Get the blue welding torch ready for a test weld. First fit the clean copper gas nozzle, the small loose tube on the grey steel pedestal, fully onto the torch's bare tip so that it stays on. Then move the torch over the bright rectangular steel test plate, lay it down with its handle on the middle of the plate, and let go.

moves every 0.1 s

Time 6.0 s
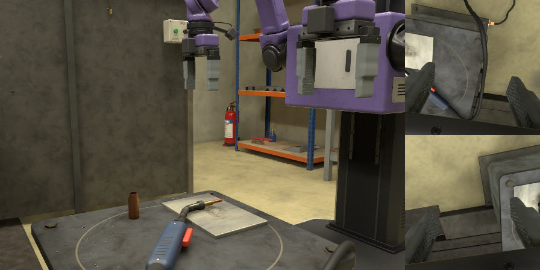C509 R500506489500600499554499416094e544414550 L550506393500600500554500416094e612417437

R500500500500500500494 L500500500500500500490
R498502495498498501500 L494502502500507501500
R493505486495496503491 L485505505499518502477
R488508475492493505500 L474508508498530503500
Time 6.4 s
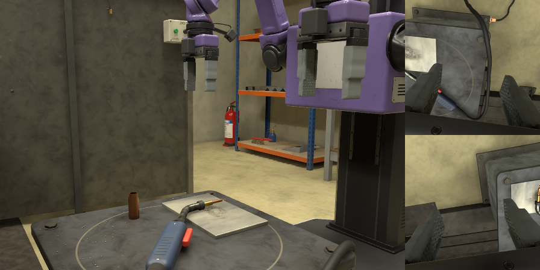C509 R498507487498600496557498418079e544414550 L547507394499600500543501410071e612418436

R483511467489490506489 L466510510498538504480
R480512462487488508500 L463511511498542504500
R478513460486488508490 L462511510498544505487
R478513458485488509500 L461511511498545505500
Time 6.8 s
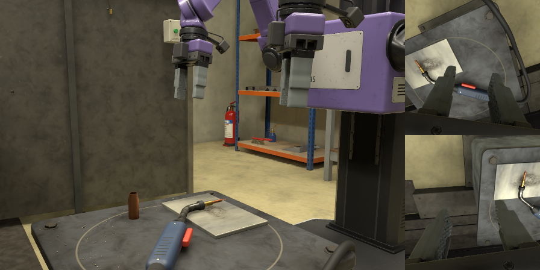C509 R491512474491598481568492427058e538418546 L534510397494600499493499400043e609422431

R477514457485488509495 L460512512498545505492
R478514457485487510500 L460512513497545505500
R478514458486488511496 L460511514496544505496
R479513458486488512500 L461511514494544506500
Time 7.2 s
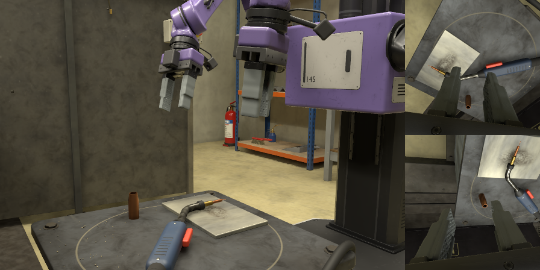C509 R484517459484592463579489440049e530424542 L520515401488599501442494419031e603430425

R478513458486489512496 L462510514493544506497
R478513458486489513500 L461511513493544506500
R478512459487489513497 L459512513493544506496
R480510461488490512500 L459513512493544506500
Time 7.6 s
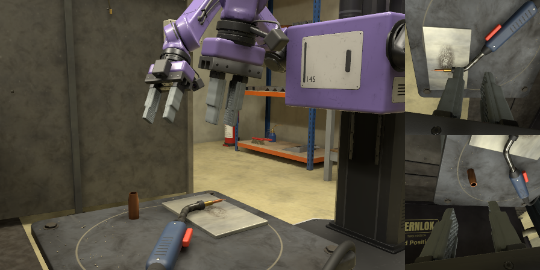C509 R476521444478582447588493452042e524432537 L506519406482598501409484461024e595438422

R481510464488491511500 L460513511492543506500
R484509469490492510500 L465512510493538505500
R486509474491493509500 L470510510494532505500
R491506482494495506500 L480507507496522504500
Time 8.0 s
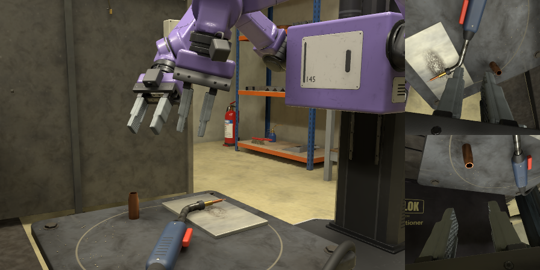C509 R471525434475573436592498462042e518441534 L494523409477597502403477506024e588447422

R495503490496498503503 L489503504498512502503
R498500497 L496501502499504501500
R500499500499500501495 L499500501500501500495
hold
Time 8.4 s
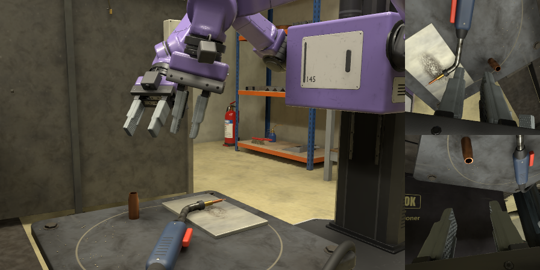C509 R470525432474571434593499463040e516444533 L492523410476597503404476513023e586450422

hold
hold
hold
R500500500 L501500500
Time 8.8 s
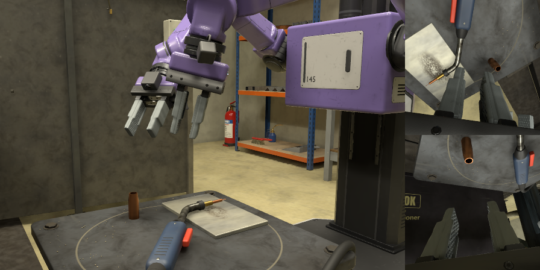C509 R470525432474571434593499463040e517443533 L492523410476597503404476513023e586450422

R500504500e500505500 L501504500e502505498
R500512500e500512500 L500511500e502512498
R500521500e500520500 L500521500e501520499
R499528500e499526499 L500528500e500525499
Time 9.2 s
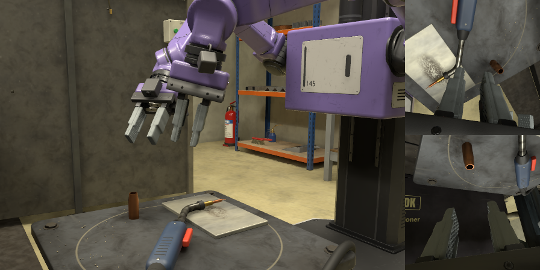C509 R470529432474570434593499463040e516447533 L492527410476597503404476513023e586453422

R500531500e499528499 L500531500e500527499
R500529500e499527499 L500528500e500526499
R500524500e500524500 L500524500e500523500
R500522500e500523500 L500522500e501522500
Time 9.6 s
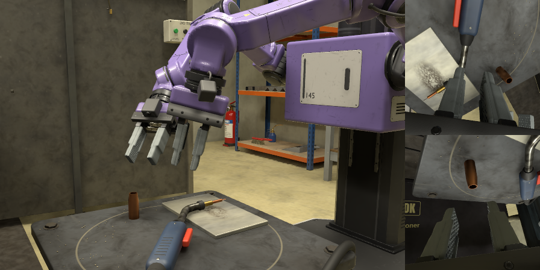C509 R470540432474570434593499463040e516456532 L493538410476597503404476513023e586463421

R500522500e501523500 L500522500e501522500
R500523500e501523500 L500522500e501523500
R500523500e501524500 L500522500e501523500
R500523500e500524501 L500523500e501524500
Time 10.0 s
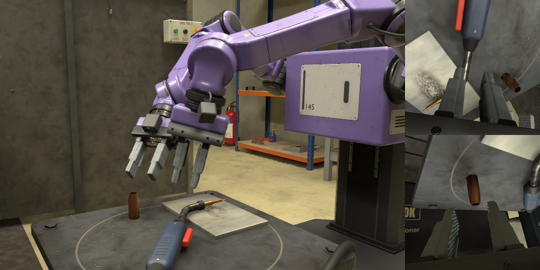C509 R470548432474570434593500463040e516464532 L493546410476597503404476513023e586471421

R501522500e500524501 L500522500e500524500
R500518500e501521502 L500518500e501522501
R500510500e501513502 L500510500e501514501
hold
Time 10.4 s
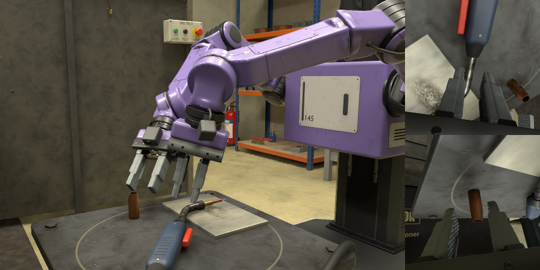C509 R470554432474571434593499463040e516472533 L492552410476597503404476513023e586478422

hold
L500501500
R500501500
hold
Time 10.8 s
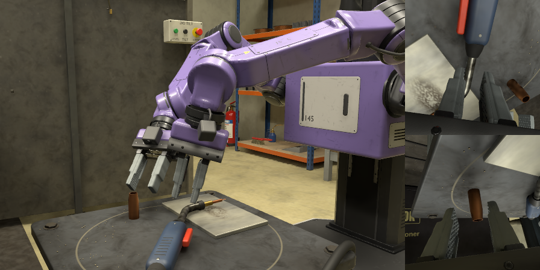C509 R470554432474571434593499463040e516472533 L492552410476597503404476513023e586479422

R500501500500500500496 L500501501500500500496
R499506494 L499508502
R497513488 L497518502
R496518483 L495527502
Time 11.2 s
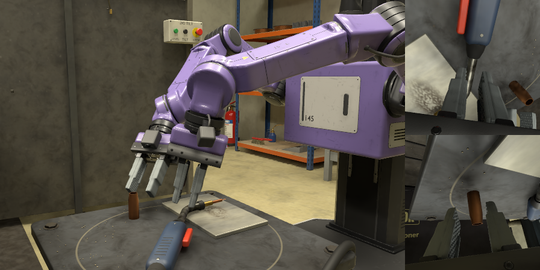C509 R469556430474571434593499463036e516474531 L492555410477597503404476513019e585480422

R496520482 L494530502
R496517484 L494527502
R497514487500500500503 L495521501500499501500
R497508492 L496512500
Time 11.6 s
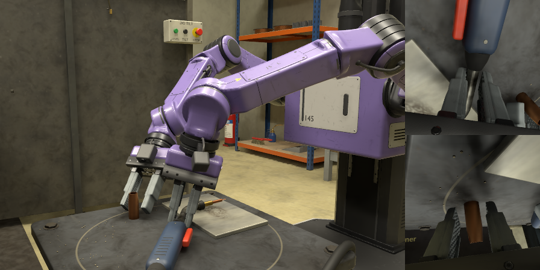C509 R468562424474571434593499463039e515483526 L490565411476597503404476512019e582485422

R499504496
R500500499500500500495
hold
hold
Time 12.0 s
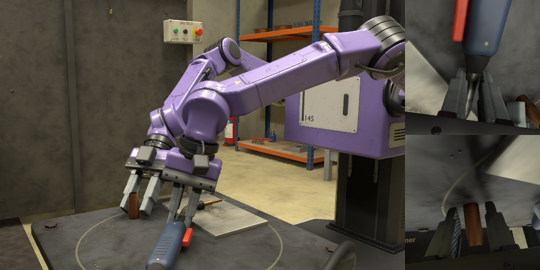C509 R468562424474571434593499463034e515484526 L490565411476597503404476512019e582486422

R500500500
hold
hold
R500500500500500500466 L500500500500500500481
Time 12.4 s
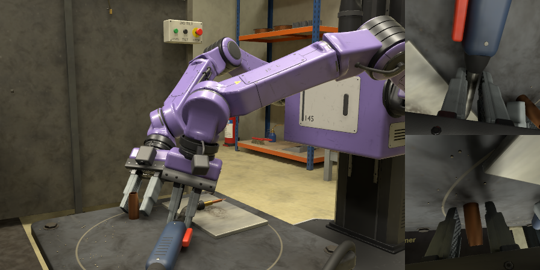C509 R468563424474571434593499463034e515484526 L490565411476597503404476512015e582486423

hold
hold
hold
hold
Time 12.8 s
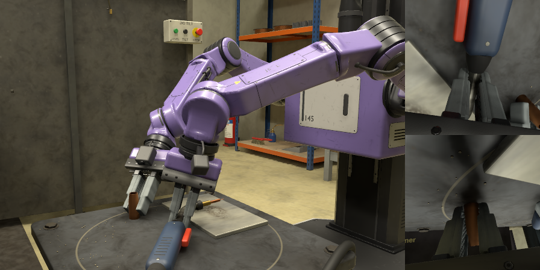C509 R468563424474571434593499463018e515484526 L489565411476597503404476512013e582486423

Re496503502
Re493504506
Re491506508
Re490507509
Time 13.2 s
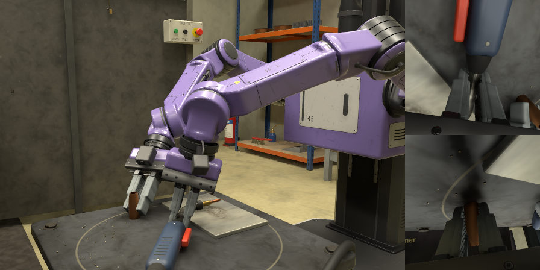C509 R468563424474571434593499463018e514485527 L489565411476597503404476512013e582486422

Re490508509
R500495501e491504510
R503481502e496491511
R506467507502496505500e501476513
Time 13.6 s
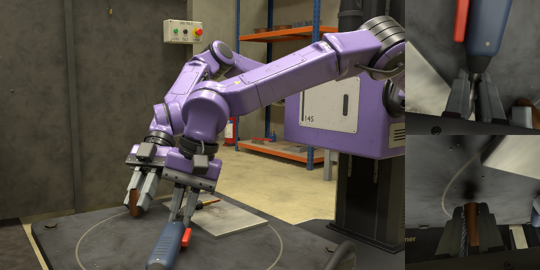C509 R468559424474571434593499463018e511486530 L489565411476597503404476512013e582486422

R511459518507487516500e508458518
R515462527514478527500e514451520
R520472528519470534500e520454515
R523482524523467537500e525461508
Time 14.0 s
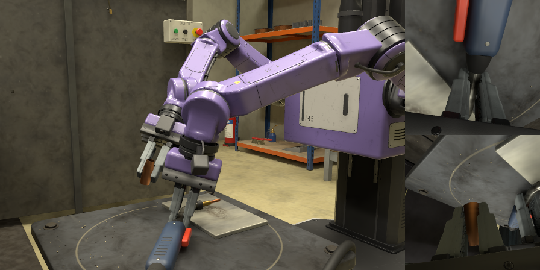C509 R474547432469572438594534491018e515471536 L489565411476597503404476512013e582486422

R525489521524465539500e529466501
R528492519525465539500
R533496516527464538500
R538500513529464536500e530480494
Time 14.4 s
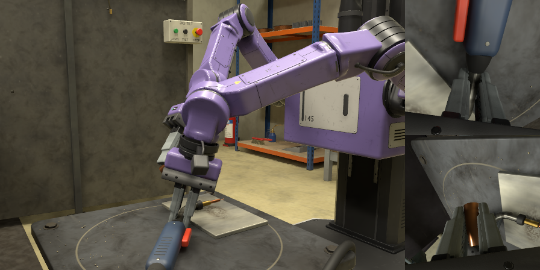C509 R484545439460573445562566542018e526459536 L489565411476597503404476512013e582486422

R542505510530464535500e526486493
R544507508530464534500e527489490
R545508505530464534500e529492487
R543509502531464533500e519499487
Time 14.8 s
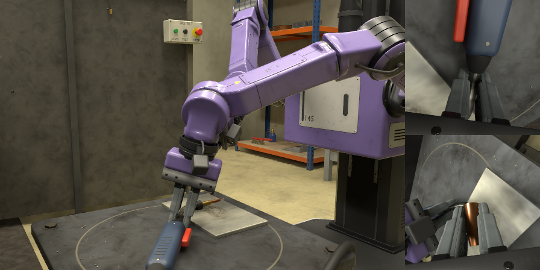C509 R499547442451573453507557582018e536455533 L489565411476597503404476512013e582486422

R540514499533465532500e509507484
R536520497534466530500e497516482
R534522496532468527500e491522480
R529523497527473522500e487525482
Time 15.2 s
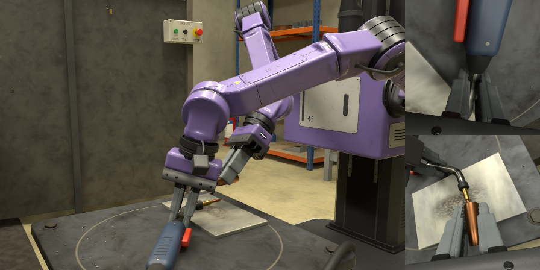C509 R512553441443572461457514589018e537459527 L489565411476597503404476512013e582486422

R519525499517483514500e484526485
R509525500508492507500e485523489
R502517500e490515494
hold
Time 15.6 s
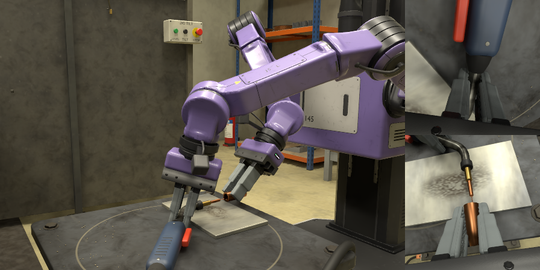C509 R515561441440571462446500584018e532467523 L490565411476597503404476512013e582486422

R500501500500500500500
hold
hold
R499500500
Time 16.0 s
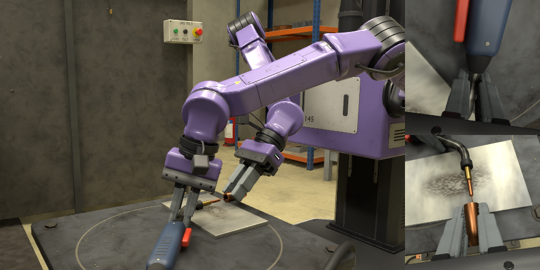C509 R515561441440571462446500584018e532467523 L490565411476597503404476512013e582486422

R497501500501499499500
R495501499
R494502498501499498500
R494502498
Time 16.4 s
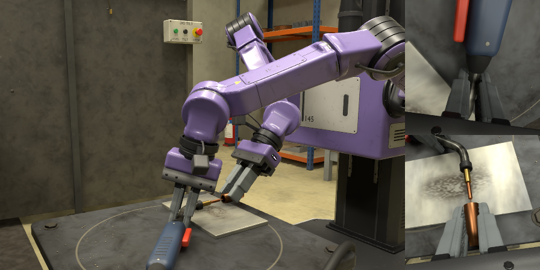C509 R514561440442572462445500584018e531468523 L490565411476597503404476512013e582486423

R494501498500499499500
R493500497
R493499497
R493499496
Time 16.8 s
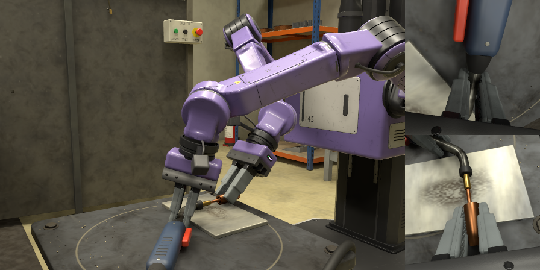C509 R511561439443572462445500583018e529468523 L490565411476597503404476512013e582486423

R494500496
R495500496
R495500496
R495500496
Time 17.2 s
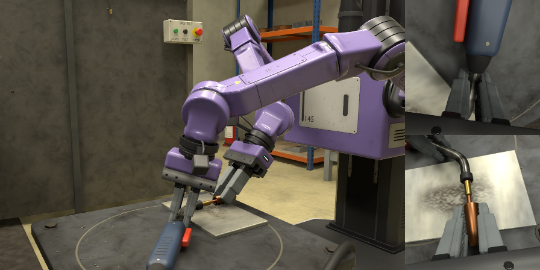C509 R510561438442572462445500583018e529469523 L490565411476597503404476512013e582486423

R495500496
R495500496
R495500497
R494500497
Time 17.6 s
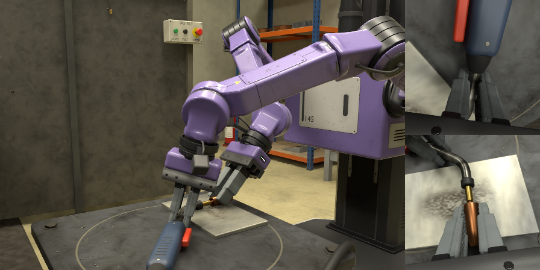C509 R508562436442572462445500583018e528470523 L490565411476597503404476512013e582486423

R494500497
R493500496
R493500496
R492500496e495505500
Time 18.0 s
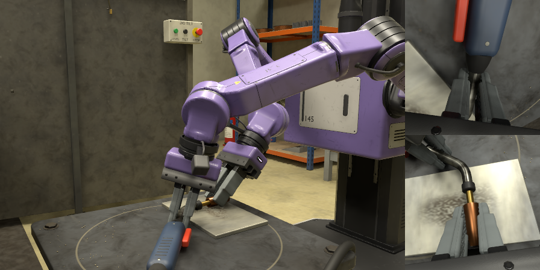C509 R506562435443573462445500583018e528471522 L489565411475597503404475511013e582486423

R493500496
R493499496
R492499496
R491499495
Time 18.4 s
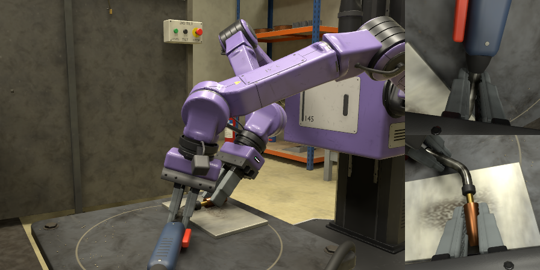C509 R504562434443573462445500583018e526472523 L489565410475597502404475510013e582486423

R491500494
R490500494
R489500493
R489500494
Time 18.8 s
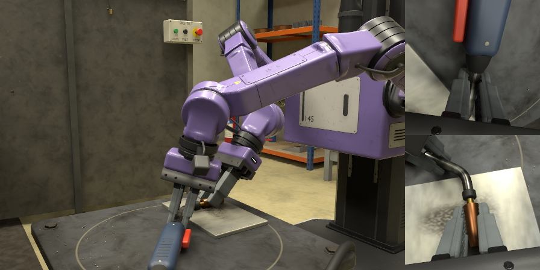C509 R503562433443573462445500583018e526473522 L489565410475597502404475510013e582486423

R489500494
R489500494
R489500494
R489500493
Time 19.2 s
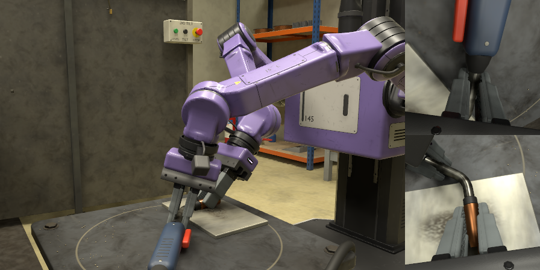C509 R501562432443573462445500583018e525475522 L489565410475597502404475510013e582486422

R489500493
R500500500500500500500 L500500500500500500500
R501500501499500501500
hold
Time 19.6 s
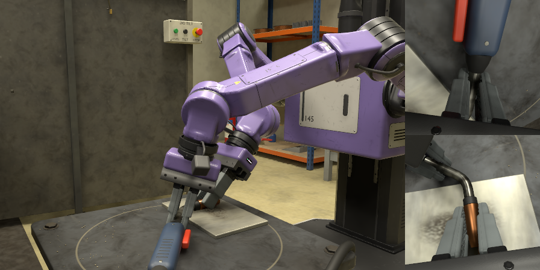C509 R500562431444573462444500583018e525475522 L489565410475597502404474509013e582486423

hold
hold
hold
R501500502500501501500
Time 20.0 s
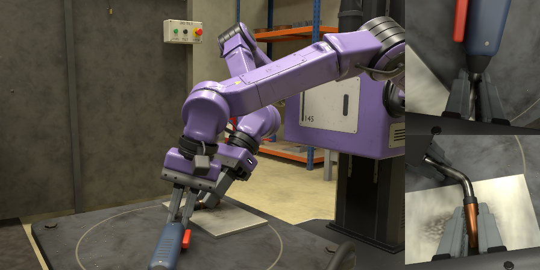C509 R500562431443573462444500583018e526475522 L489565410475597502404475509013e582486422

R503500503
hold
hold
hold
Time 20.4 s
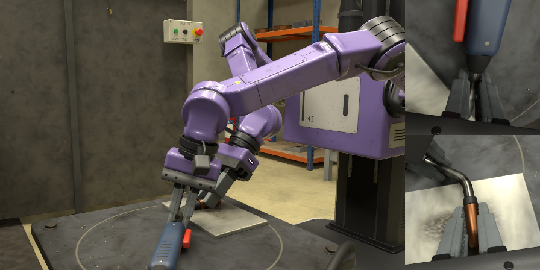C509 R501562432442572462445500583018e526474521 L489565410475597502404475510013e582486423

R500500500500500500500 L500500500
hold
hold
hold
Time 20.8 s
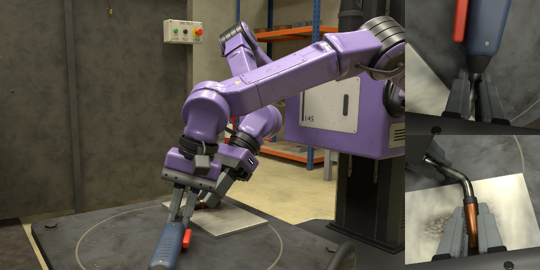C509 R501562432442572462445500583018e526474521 L489565410475597502404475510013e582486422

R500500500500500500524 L500500500500500500514
L500500500500500500508
hold
hold
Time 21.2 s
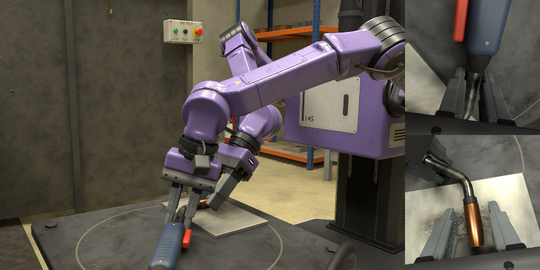C509 R501562432442572462445500583041e526474521 L489565410475597502404475510021e582486423

R500499500 L500499500
R504482504 L501493500
R507461510 L502483499500500500506
R498450526e495465535 L505471497497500500500
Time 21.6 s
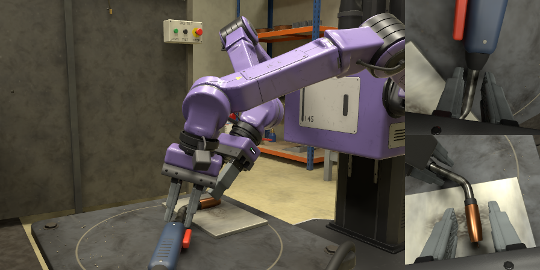C509 R502554434442572462445500583042e527470524 L489562410475597502404475510027e582484422

R482454543501500499500e485466550 L508464493494500499511
R463465559e477471562 L505471481485498497500
R454473567e476477569 L500482469475497494508
R451479569e477484573 L495492460468496493500
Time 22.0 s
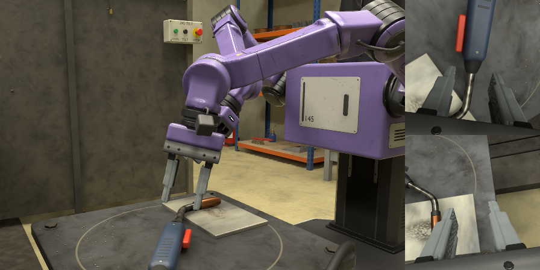C509 R490541454443573462445500583042e521459543 L491553402479596482403481512044e583478426

R452482569e480491574 L492495457465496492507
R451483568e483498574 L492495458465496493500
R449483566e487505573 L493495460466497493505
R453485560e491509566 L493494465470497494500
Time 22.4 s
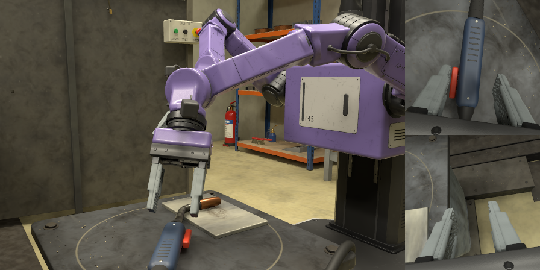C509 R473535477443573462444500583042e515457570 L488551388489582445401495513056e574481437

R461487551e496511556 L494494471475498495500
R475491535 L495495481483498497500
hold
L499499497
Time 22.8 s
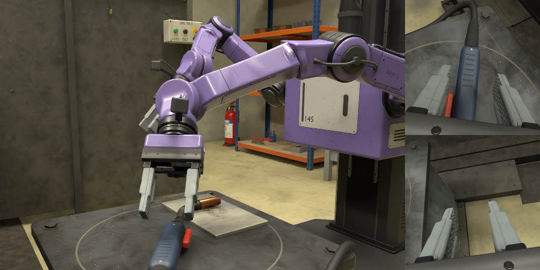C509 R465532489443573462444500583042e514461585 L487549382493571430401501511056e569488442

R499500501
hold
hold
hold
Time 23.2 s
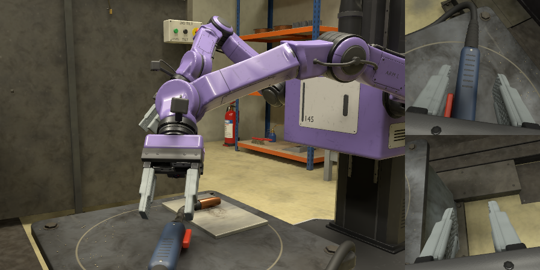C509 R465532489443573462445500583042e514461585 L487549381493571430401501511056e569488442

L500509496500499500503
L500519491500498500500
L500529487500498500496
L500531485500498500500
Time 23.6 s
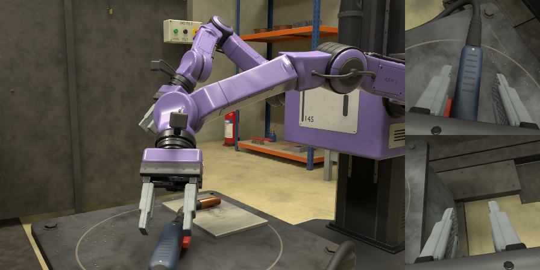C509 R465532489443573462445500583042e514461585 L487556378494571430400501509054e568494441

L501528489
L501523493
L501514497
hold
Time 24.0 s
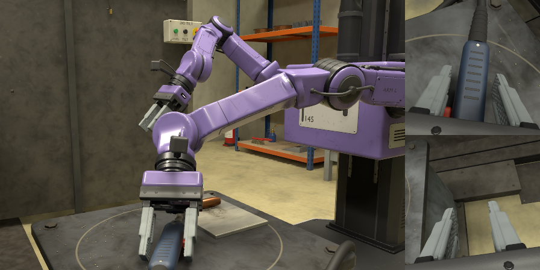C509 R465532489443573462445500583042e514461585 L487563376495571430400501508054e567502440

hold
hold
L500500500499500500460
L500500500500500500460
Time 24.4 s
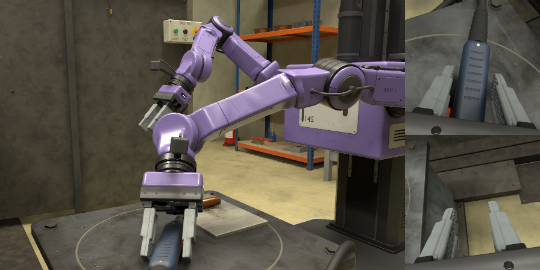C509 R465532489443573462445500583042e514461585 L487563376495571429400501508040e567502440

L500500500500500500460
L500500500500500500490
L500498501500499500490
L501487504500499500490
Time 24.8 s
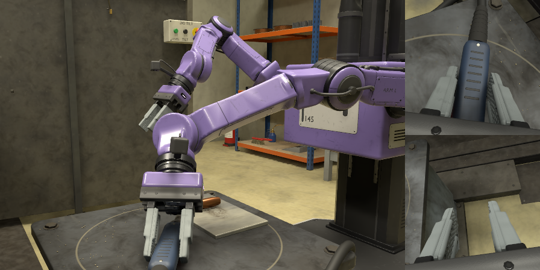C509 R465532489443573462445500583042e514461585 L487563376495571429400501508040e567502440

L502473509500498500500
L505458519500497501500
L509453530500496501500
L513465543499496500500
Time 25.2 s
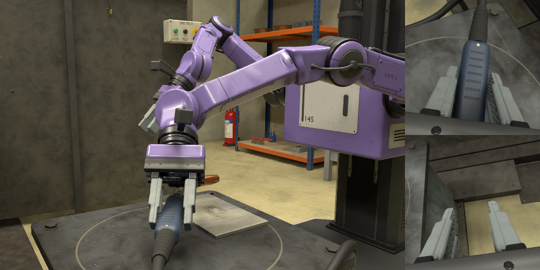C509 R465532489443573462445500583042e514461585 L489551383497571429400500505040e568490442

L515480553499496499500
L517492560499496499500e506466523
L518495563500496499500e508472515
L517496564501496500500e508479507
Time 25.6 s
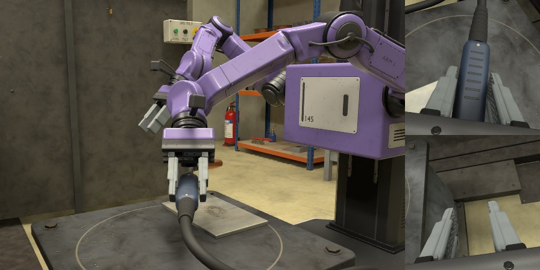C509 R465532489443573462445500583042e514460585 L495548404501570428400500500040e571477450

L516496563501496500500e506484507
L514501559e504490506
L513505554500498500500e501495504
L511507546e500499502
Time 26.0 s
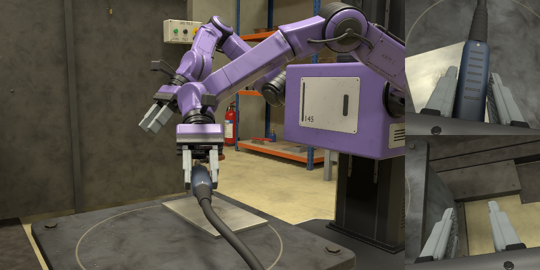C509 R465532488443573462445500583042e514461585 L500549421503570428400500495040e572473453

L508507538e499499504
L505504524501501500500
hold
hold
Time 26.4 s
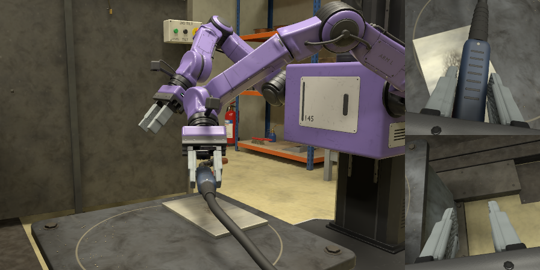C509 R465532489443573462445500583042e514460585 L502552431503569428400500496040e572472454

hold
L500498502
hold
hold
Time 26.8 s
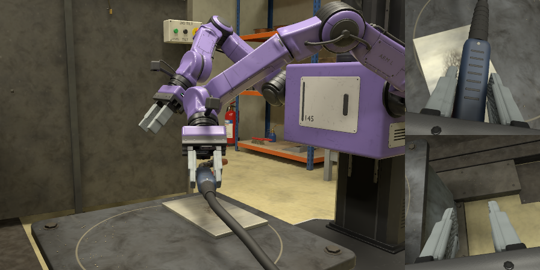C509 R465532489443573462445500583042e514460585 L502552431503570428400500496040e572472454

hold
hold
hold
hold
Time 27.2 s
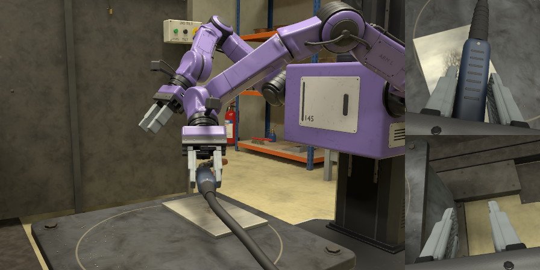C509 R465532489443573462445500583042e514460585 L502552431503570428400500496040e572472454

hold
hold
hold
hold
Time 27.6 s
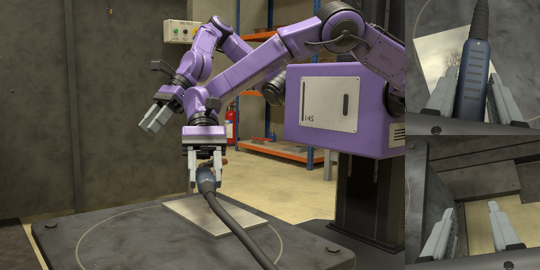C509 R465532489443573462445500583042e514460585 L502552431503570428400500496040e572472454

L502503497
L504509492
L506515488
L506516487
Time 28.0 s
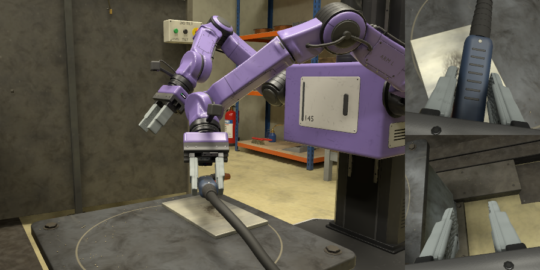C509 R465532489443573462445500583042e514460585 L503556428503570428400500496040e572473453

L506515490
L504513494
L503508498
hold
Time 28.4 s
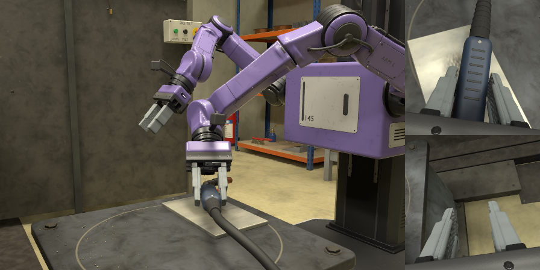C509 R465532489443573462445500583042e514460585 L505559425503570429400500496040e572474451

hold
hold
L500499500500500500500
hold
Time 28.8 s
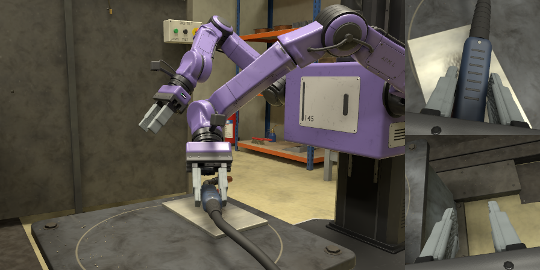C509 R465532489443573462445500583042e514460585 L505560425503570429400500496040e572475451

hold
hold
hold
hold
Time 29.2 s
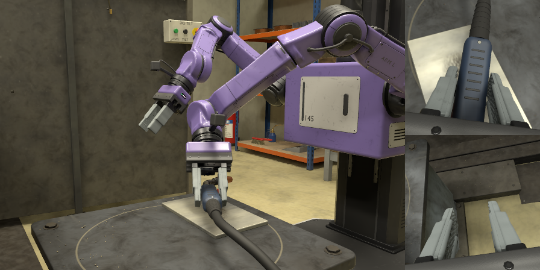C509 R465532489443573462445500583042e514460585 L505559425503570429400500496040e572475451

hold
hold
L500499501500500500518
L500500500
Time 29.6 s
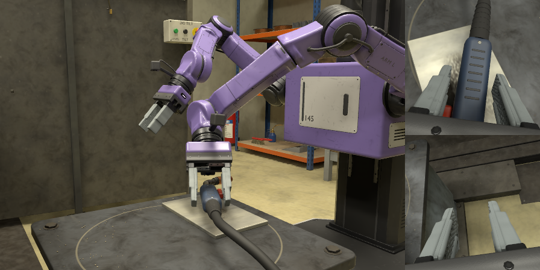C509 R465532489443573462445500583042e514460585 L505559425503570429400500496058e572474451

hold
hold
hold
hold
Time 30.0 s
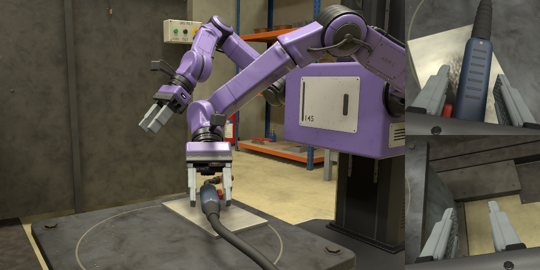C509 R465532489443573462445500583042e514460585 L505559425503570429400500496058e572475451

hold
L500500500500500500522
hold
hold
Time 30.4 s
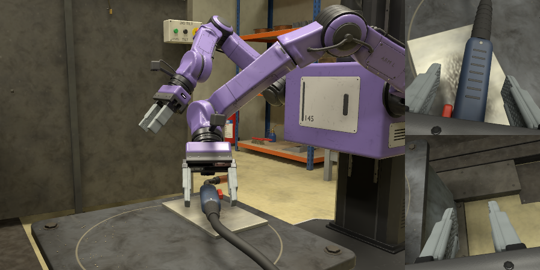C509 R465532489443573462445500583042e514460585 L505560425503570429400500496080e572475451

hold
L500497500
L500489500
L500477501
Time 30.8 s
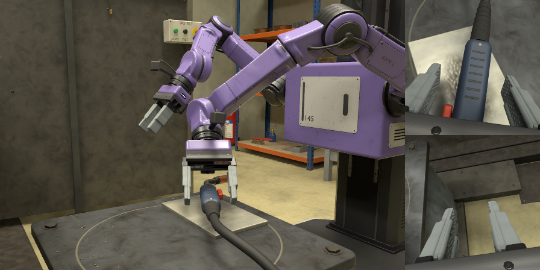C509 R465532489443573462445500583042e514460585 L505557425503570429400500496080e572474451

L500462505
L500452509
L500449515e514477507
L500453519e512481508
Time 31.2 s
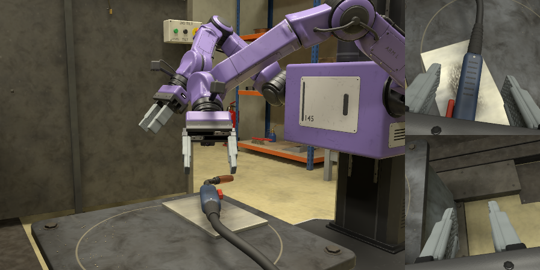C509 R465532489443573462445500583042e514460585 L505541429503570429400500496080e576466453

L500461520
L500470517
L500482510
hold
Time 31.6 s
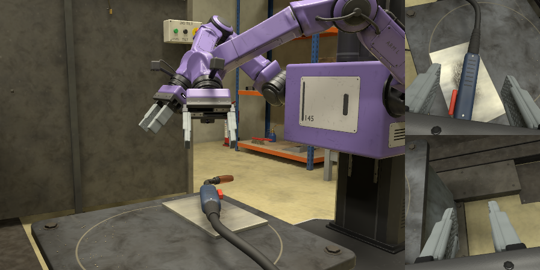C509 R465532489443573462445500583042e514460585 L505532434503570429400500496080e579462456

hold
L500500500
hold
hold
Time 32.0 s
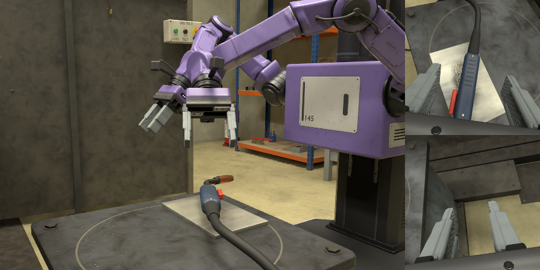C509 R465532489443573462445500583042e514460585 L505531434503570429400500496080e579462456

hold
hold
hold
hold
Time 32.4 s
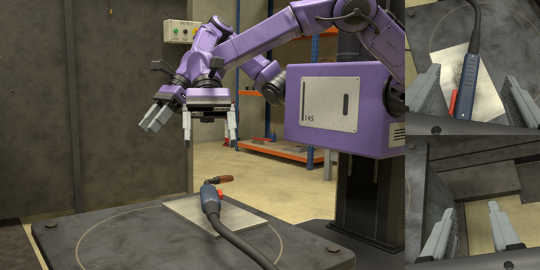C509 R465532489443573462445500583042e514460585 L505531434503570429400500496080e579462456

hold
hold
hold
hold
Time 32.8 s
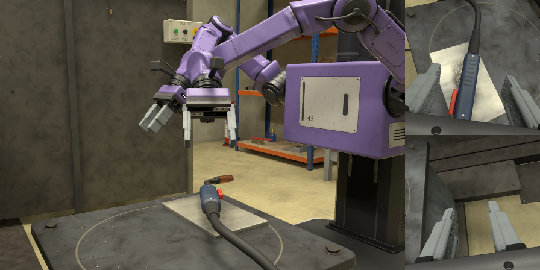C509 R465532489443573462445500583042e514460585 L505531434503570429400500496080e579462456

hold
hold
hold
hold
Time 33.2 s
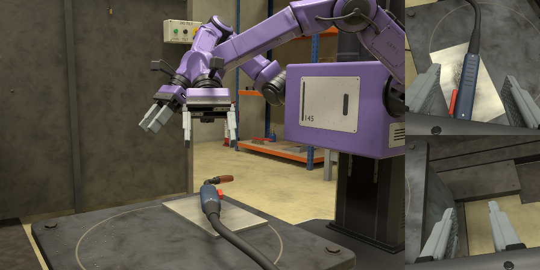C509 R465532489443573462445500583042e514460585 L505531434503570429400500496080e579462456

done
